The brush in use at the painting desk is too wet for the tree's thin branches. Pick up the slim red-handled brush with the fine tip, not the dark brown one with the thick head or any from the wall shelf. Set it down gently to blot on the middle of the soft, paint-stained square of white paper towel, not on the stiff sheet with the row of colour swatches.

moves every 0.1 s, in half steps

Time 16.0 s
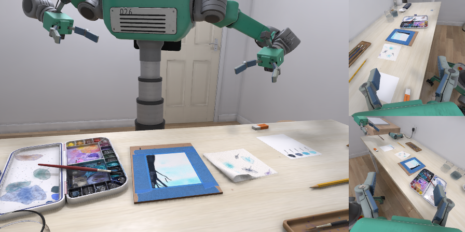C519 R429503434577544454448503415116e359406492 L567526438434552445433494574116e620494550

R499498502 L499496502
B505502500
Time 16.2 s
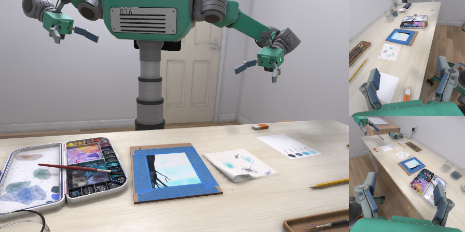C519 R429503434577544454448504415116e359406492 L567526438434552445433494574116e620494550

B517507500
B532513500
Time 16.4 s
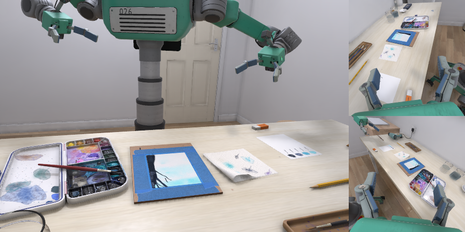C519 R429503430577544454448503415116e360406489 L568525434434552445433494574116e621494547

R502500494 B543518500
B547520500
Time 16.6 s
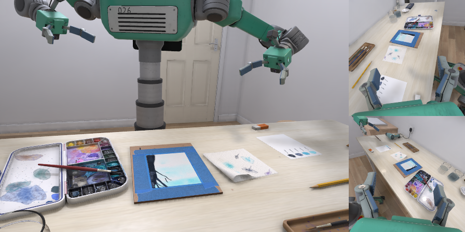C519 R430503419577544454448504415116e361406480 L569526423435552445433494574116e622494538

B544518500
B533513500
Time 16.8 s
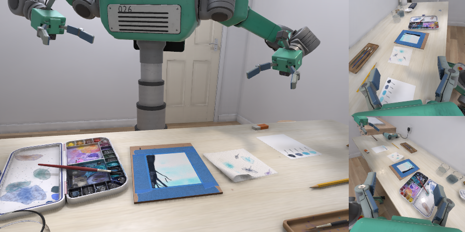C519 R433503409577545455448504415116e363406470 L572526413434552445433493574116e624494528

B518506500
hold
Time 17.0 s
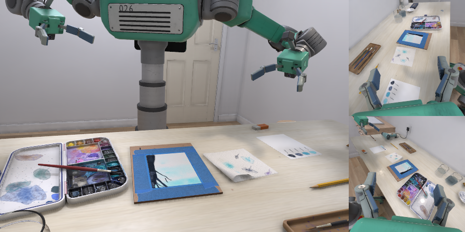C519 R434503406577545455448504415116e364406465 L573527410434552446433493574116e625494524

hold
hold
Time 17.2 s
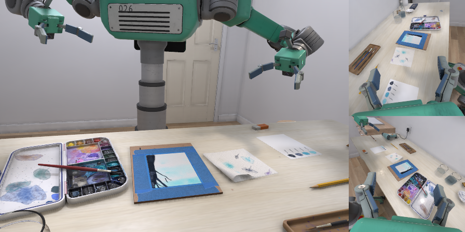C519 R433503408577544454448503415116e363406465 L571526412434552445433494574116e625494524

hold
hold
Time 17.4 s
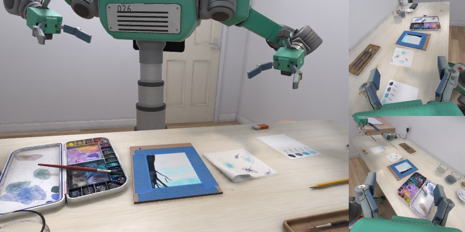C519 R432503407577544454448504415116e363406465 L571526411434552445433494574116e624494524

hold
hold
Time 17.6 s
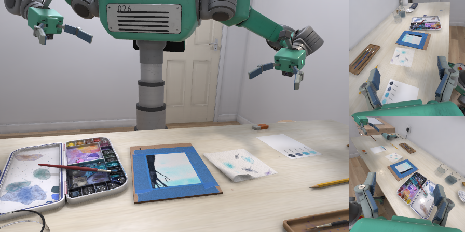C519 R433503407577544454448504415116e363406465 L572526411434552445433493574116e625494524

hold
hold
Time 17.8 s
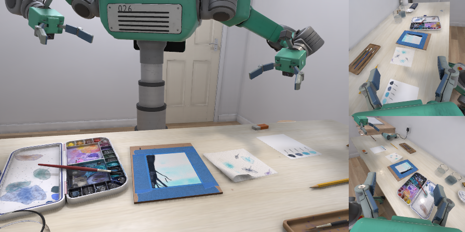C519 R433503407577544454448504415116e364406465 L572526411434552445433493574116e625494524

R496498502
R498498503 L494496501
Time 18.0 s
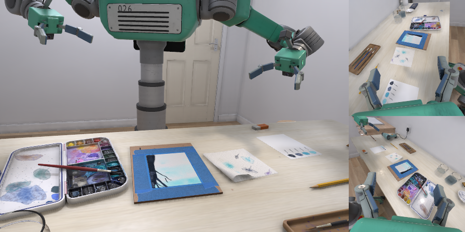C519 R433503407577544454448504415116e363406465 L572526411434552445433494574116e625494524

L485498497
L469500488
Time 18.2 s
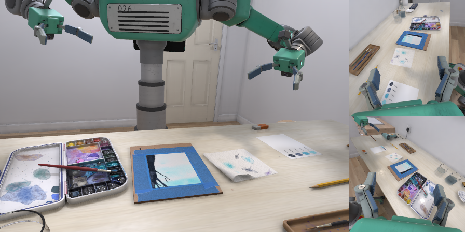C519 R433503407577544454448504415116e363406465 L570526410434552445433493574116e625494523

L447502477500504500500
L425504467500508497500
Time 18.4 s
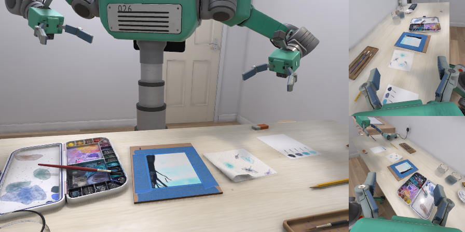C519 R433503407577544454448504415116e363406465 L564527407433552446435493575116e627493518

L408504457501512496500
L399504453499516494486
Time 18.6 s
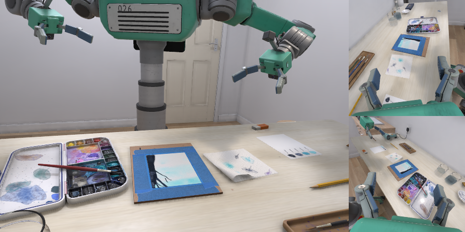C519 R433503407577544454448504415116e363406465 L554528402432553450438494578116e632490507

L395504451499522494500
L396506453500524493469
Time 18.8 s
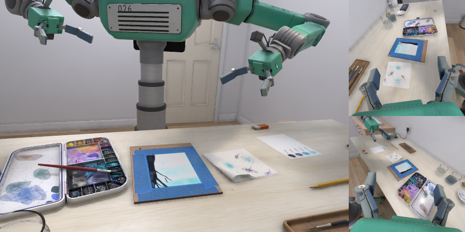C519 R433503407577544454448504415116e363406465 L544529397429554455445496583116e635484490

L399504453500526493500
L400504454500526493460
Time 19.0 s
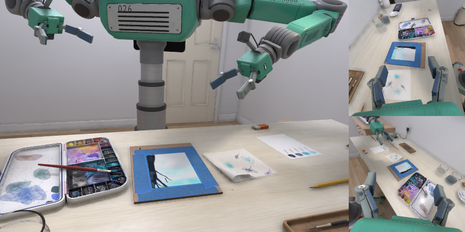C519 R433503407577544454448504415116e363406465 L533530392426556462452497588078e634475470

R498496503 L400504451499526492479e437392311
L395506451499526492480
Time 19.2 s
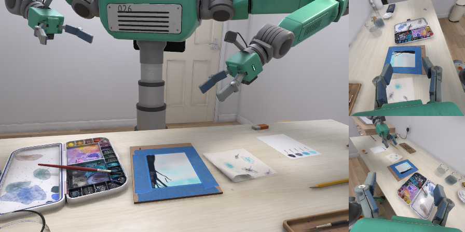C519 R433503407577544454448504415116e363406465 L523531387425559469461498592064e629462451

L391508453500526493500
L394508452500526493482
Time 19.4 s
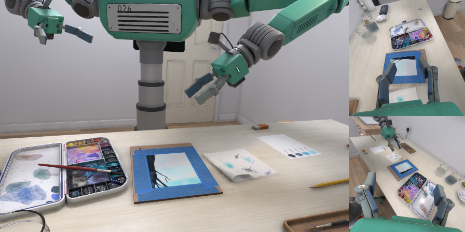C519 R433503407577544454448504415116e363406465 L512532381424561477469499595047e619458435

L396510453500526493500
L396510453499526494494
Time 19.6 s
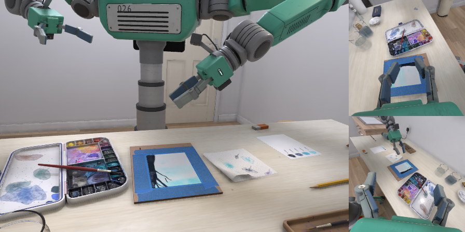C519 R433503407577544454448504415116e363406465 L502533376424563484479499598035e611459425

L396514453497526493500
L396518453497526493500
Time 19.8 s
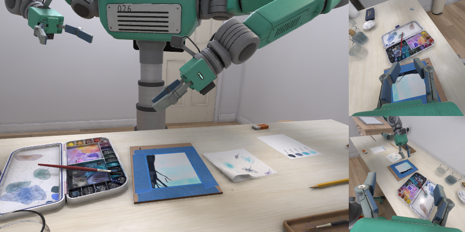C519 R433503407577544454448504415116e363406465 L491535371424565491488500599034e601463416

L396522453500526493500
L397528454500524493500
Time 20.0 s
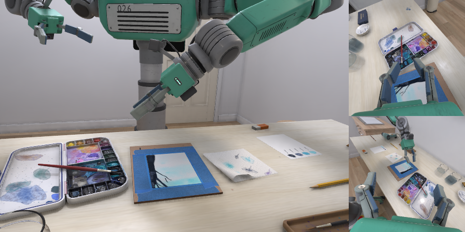C519 R433503407577544454448504415116e364406465 L481538366425567498498500600034e591467409

L401536457499518494500
L407544461500514497500
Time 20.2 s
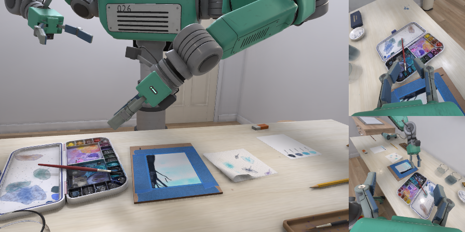C519 R433503407577544454448504415116e364406465 L471543362427568503504500600034e579472404

L421548469
L439546479
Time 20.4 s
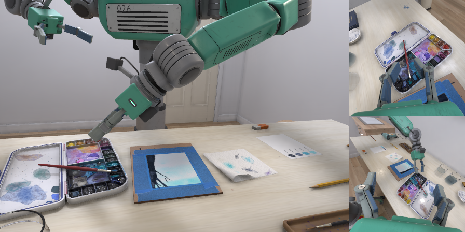C519 R433503407577544454448504415116e364406465 L463548359427568505506499600034e569478401

L462536488497500500500
L479522495
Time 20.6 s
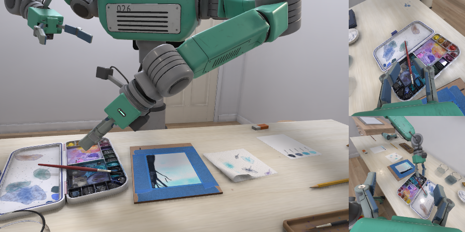C519 R433503407577544454448504415116e364406465 L459552358427568505507500600034e564481400

L494508498
hold
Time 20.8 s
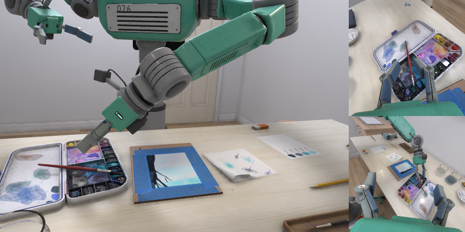C519 R433503407577544454448504415116e364406465 L459553357427568505507500600034e562483400

hold
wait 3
L500494503
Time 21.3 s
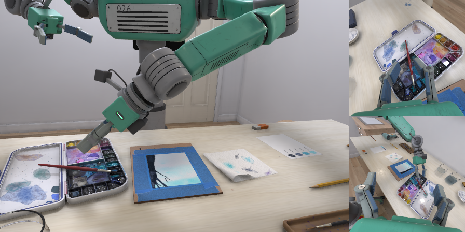C519 R433503407577544454448504415116e364406465 L459553357427568505507500600034e563483400

hold
L500494503
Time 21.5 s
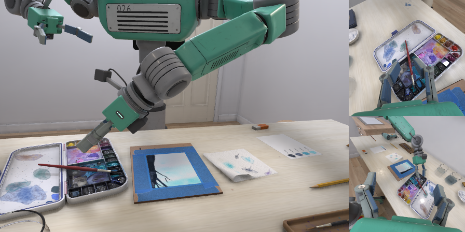C519 R433503407577544454448504415116e364406465 L459552357427568505506500600034e563482400

hold
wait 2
L498502503
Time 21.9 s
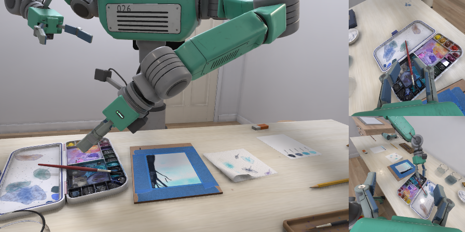C519 R433503407577544454448504415116e364406465 L459552357427568505506500600034e563482400

L495508504500500500494
L491518506
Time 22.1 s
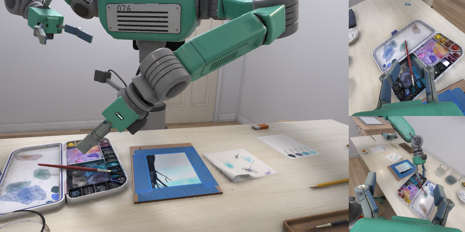C519 R433503407577544454448504415116e364406465 L458553358427568505507500600034e562483400

L487528505500498500492
L485540507e470526501
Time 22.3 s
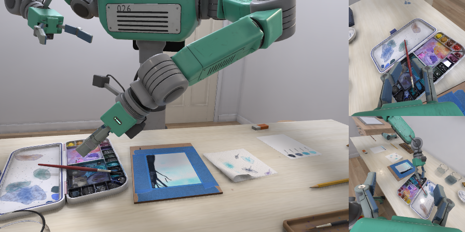C519 R433503407577544454448504415116e364406465 L457556358427568505506500600026e561485400

L488546506
L494542505
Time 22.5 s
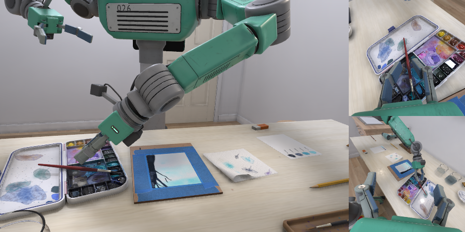C519 R433503407577544454448504415116e364405465 L456561358427568504506500600026e558488401

L498532503
L499520502
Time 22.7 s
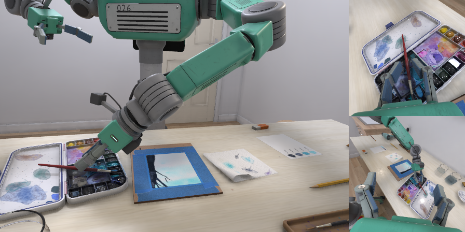C519 R433503407577544454448504415116e364405465 L455565358427568504506500600026e557490401

L500512503
L500504503
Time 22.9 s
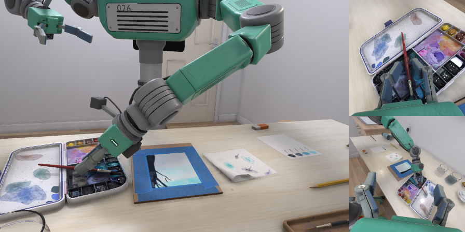C519 R433503407577544454448504415116e364405465 L455567359427568504506500600026e556492402

hold
hold
L500498503500500500474
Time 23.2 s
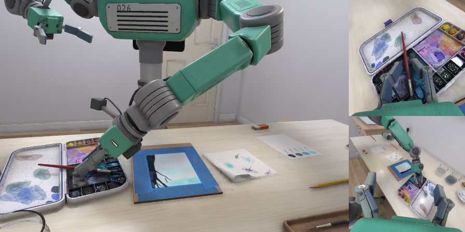C519 R433503407577544454448504415116e364405465 L455567358427568504506500600026e556492402

hold
hold
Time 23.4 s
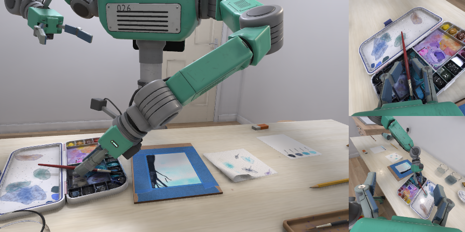C519 R433503407577544454448504415116e364405465 L455568358427568504506500600025e556492402

hold
hold
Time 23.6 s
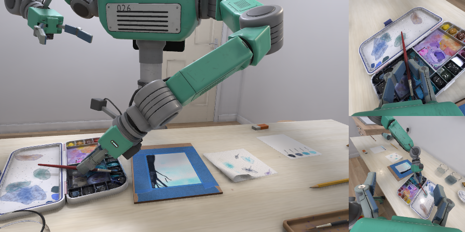C519 R433503407577544454448504415116e364405465 L455568358427568504506500600008e556492402

hold
L500490503
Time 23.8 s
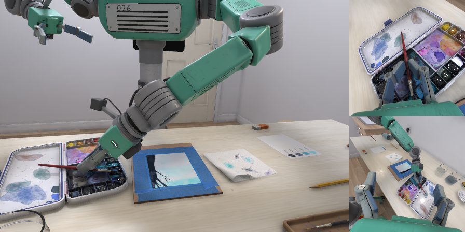C519 R433503407577544454448504415116e364405465 L455568359427568504506500600008e556492402

L500480503
L504464501
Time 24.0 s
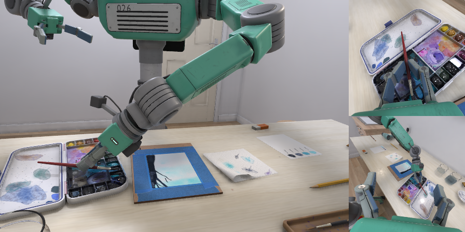C519 R433503407577544454448504415116e364405465 L455565359427568504506500600008e556491402

L512448501
L517446500
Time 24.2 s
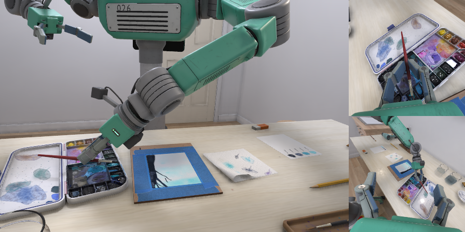C519 R433503407577544454448504415116e364405465 L457560358427568504505500600008e559488401

L516458502
L512476501
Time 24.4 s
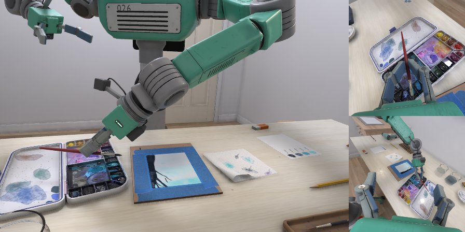C519 R433503407577544454448504415116e363405465 L458557358427568504506500600008e561485401

hold
hold
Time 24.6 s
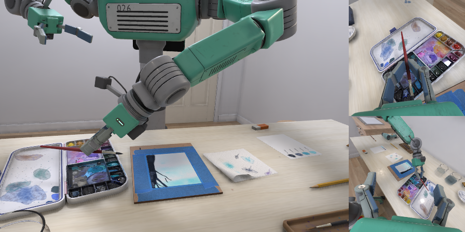C519 R433503407577544454448504415116e363405465 L458556358427568504506500600008e562484401

hold
hold
L511494505
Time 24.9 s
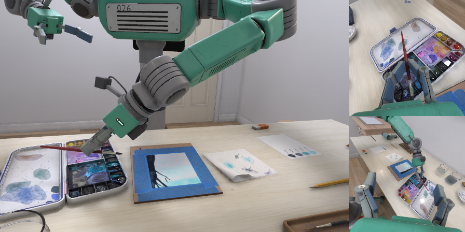C519 R433503407577544454448504415116e363405465 L458556358427568504506500600008e562484401

L526494508500498500500
L548490512500494500500
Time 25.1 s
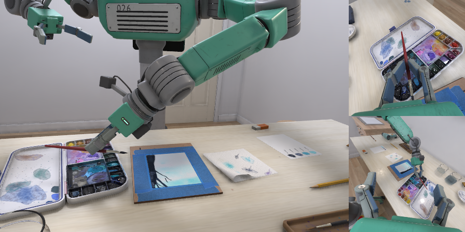C519 R433503407577544454448504415116e364405465 L462556359427568503505500600008e564484401

L566488517500488500500
L581488518501476498500e571456514
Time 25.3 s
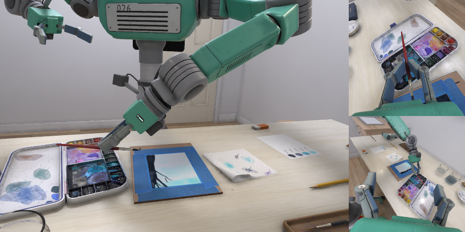C519 R433503407577544454448504415116e364405465 L469555361427568499499500600008e571481402

L588492521501468498500e570438515
L585490521500462497500e551422511
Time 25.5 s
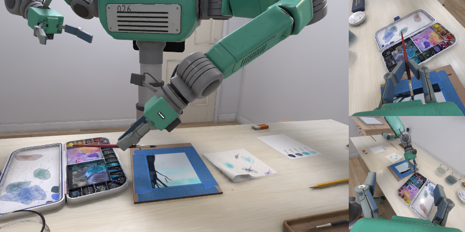C519 R433503407577544454448504415116e364406466 L478554362428569490486500599008e579474404

Re502504494 L580492522501462498500e527406507
L575492521501462498500e490388500
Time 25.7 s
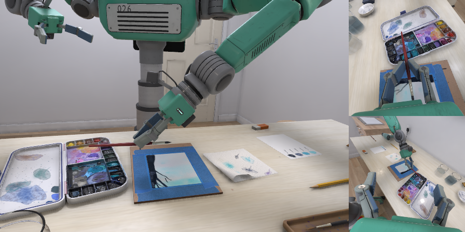C519 R433503407577544454448504415116e364406466 L487554365430569480473499596008e582464405

L578496518501460498500e470388498
L578494518501460498500e461402499
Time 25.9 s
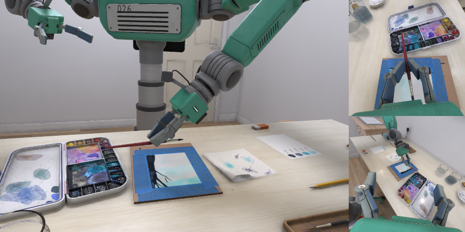C519 R433503407577544454448504415116e364406465 L495553366433569471459499591008e580453405

L581498518501460496500e464426502
L581500518501460496500e475446504
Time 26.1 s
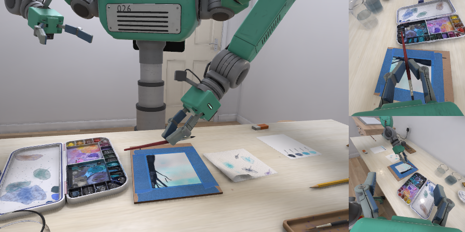C519 R433503407577544454448504415116e364406465 L503553368439569462447499585008e577444405

L581502518500460497500e487464505
L581502518500460497500e494476505
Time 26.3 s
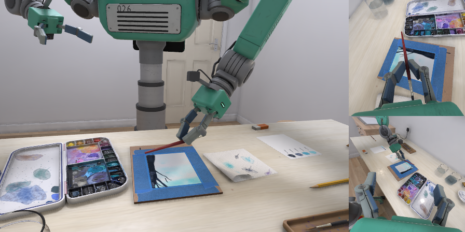C519 R433503407577544454448504415116e364406465 L512554370445570454435499576008e576440406

L579502519500460497500e501484506
L578506518501460498500e507494505
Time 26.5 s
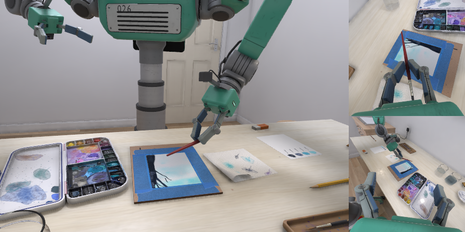C519 R433503407577544454448504415116e364406465 L520554372453570446425500566008e577438407

L578508518501460498500e514502505
L585514521501460498500e524510507
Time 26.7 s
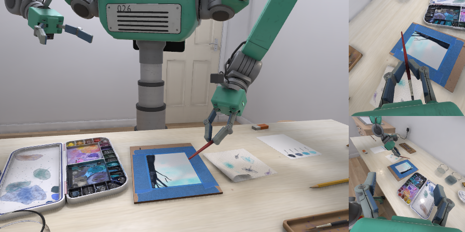C519 R433503407577544454448504415116e364406465 L529555373461570441416500555008e579437408

L589522524500464497500e536520508
L584536523501474498500
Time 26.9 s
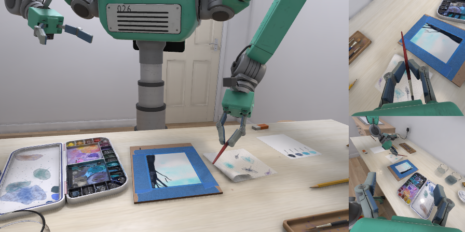C519 R433503407577544454448504415116e364406465 L538558375469571436410500544008e583439409

L571546518501486498500
L544548511500494500500
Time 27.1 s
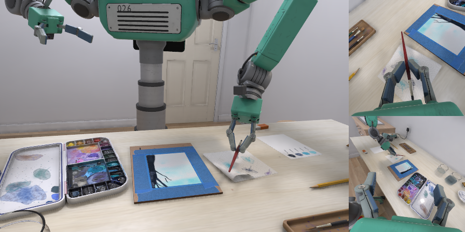C519 R433503407577544454448504415116e364406465 L545564377472571436409500540008e587444410

L518540505498498499500
L504528505
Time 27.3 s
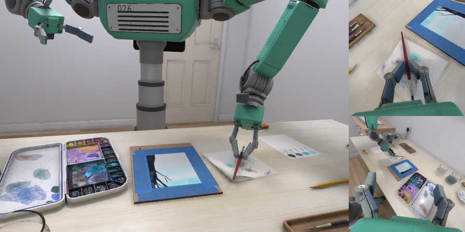C519 R433503407577544454448504415116e364406465 L546568377472571435408500540008e589448410

L499516502
L498506503
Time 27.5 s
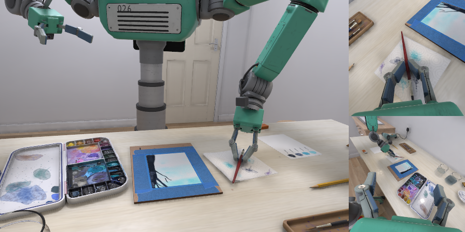C519 R433503407577544454448504415116e364406465 L546570377472571435408501540008e588450409

hold
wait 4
L497496500
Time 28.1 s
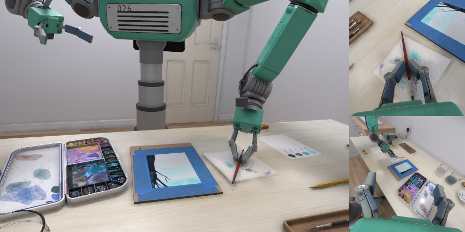C519 R433503407577544454448504415116e363406465 L546570377472571435408500540008e588451409

hold
hold
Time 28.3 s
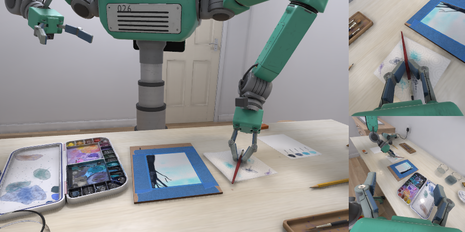C519 R433503407577544454448504415116e363406465 L546570377472571435408500540008e588451409

hold
L500498503
L500500503500500500521
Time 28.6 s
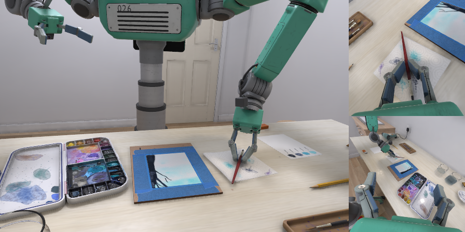C519 R433503407577544454448504415116e363406465 L546570377472571435408500540008e588451409

hold
hold
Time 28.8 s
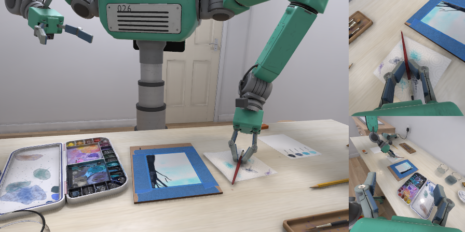C519 R433503407577544454448504415116e363406465 L546570377472571435408500540008e588451409

hold
hold
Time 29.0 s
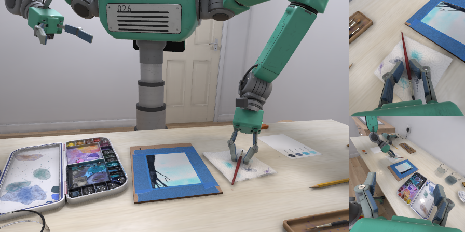C519 R433503407577544454448504415116e363406465 L546570377472571435408500540027e588451409

hold
L498496503
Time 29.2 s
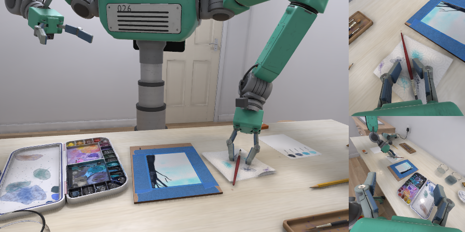C519 R433503407577544454448504415116e364406465 L546570377472571435408500540029e588451409

L498488503
L498476503500500500504
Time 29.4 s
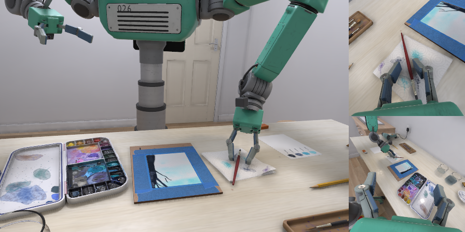C519 R433503407577544454448504415116e364406465 L546569377472571435408500540030e588451409

L501456506
L504436512500500500525
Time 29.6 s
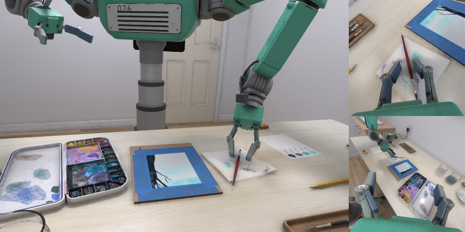C519 R433503407577544454448504415116e364406465 L546566378472571435408500540030e588447410

L507418522e519428533
L511408530500500500536e525418545
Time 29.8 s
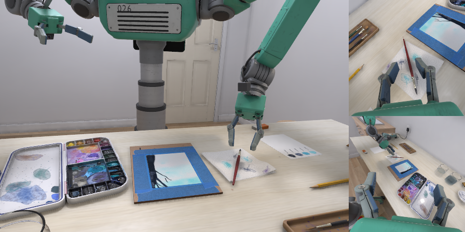C519 R433503407577544454448504415116e363406465 L547558380472571435408500540051e590440413

L511416532e519424545
L511430532e511438540
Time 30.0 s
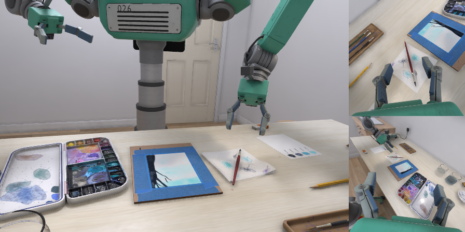C519 R433503407577544454448504415116e363406465 L548549383472571435408500540068e593431418

L509454526e500456524
L506470516e492470511
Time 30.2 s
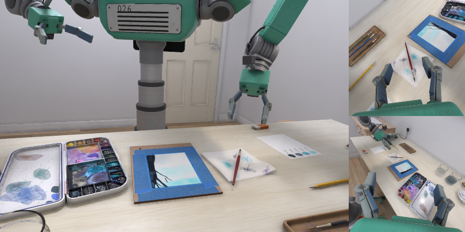C519 R433503407577544454448504415116e363406465 L549544386472571435408500540068e594426422

L501486508e490486500
L498492503498500499505e494496498
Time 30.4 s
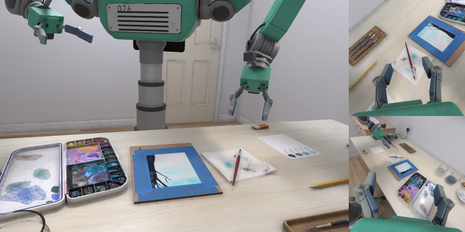C519 R433503407577544454448504415116e363406465 L550543386472571435408500540068e593424422

hold
hold
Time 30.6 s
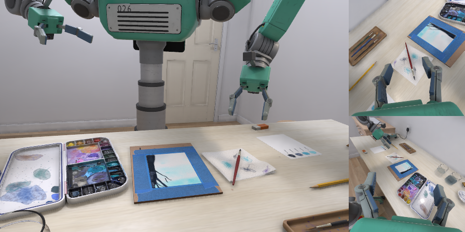C519 R433503407577544454448504415116e364406465 L550543386472571435408500540068e592424422

hold
L500496503500500500505
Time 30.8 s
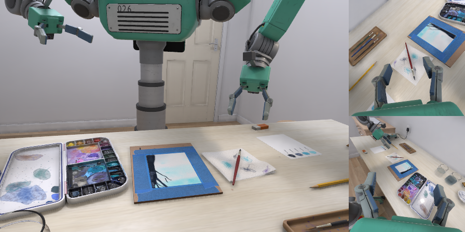C519 R433503407577544454448504415116e364406465 L550543386472571435408500540073e592424422

L500496503500500500497
hold
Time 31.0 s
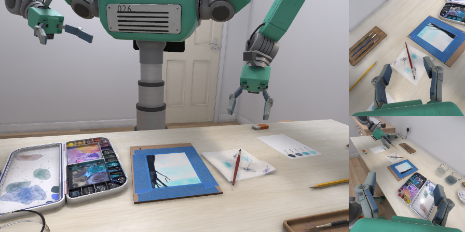C519 R433503407577544454448504415116e364406465 L550542387472571435408500540073e593424422

hold
L499498502500500500507
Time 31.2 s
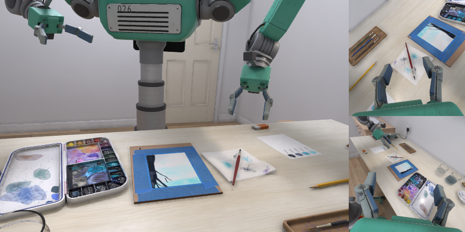C519 R433503407577544454448504415116e364406465 L550542387472571435408500540070e593424422

hold
hold
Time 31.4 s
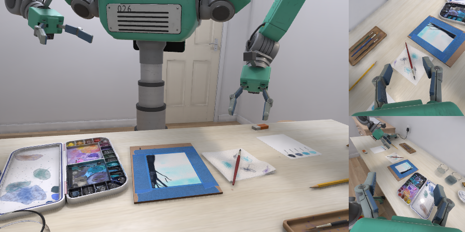C519 R433503407577544454448504415116e364406465 L550543386472571435408500540070e593424422

hold
hold
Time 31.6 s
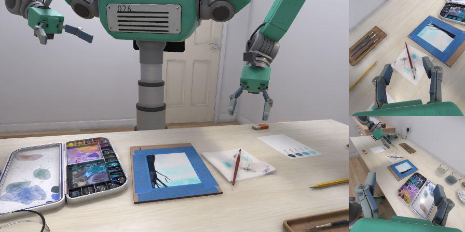C519 R433503407577544454448504415116e364406465 L550543386472571435408500540070e593424422

hold
hold
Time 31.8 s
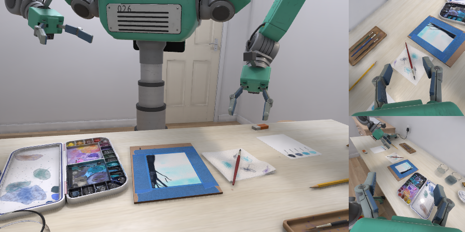C519 R433503407577544454448504415116e364406465 L550543386472571435408500540070e593424422

hold
hold
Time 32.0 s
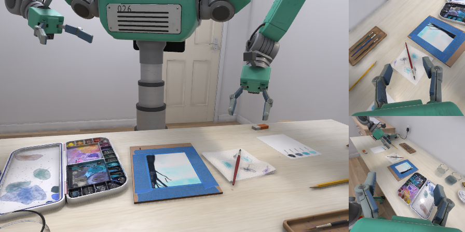C519 R433503407577544454448504415116e364406465 L550543386472571435408500540070e593424422

done
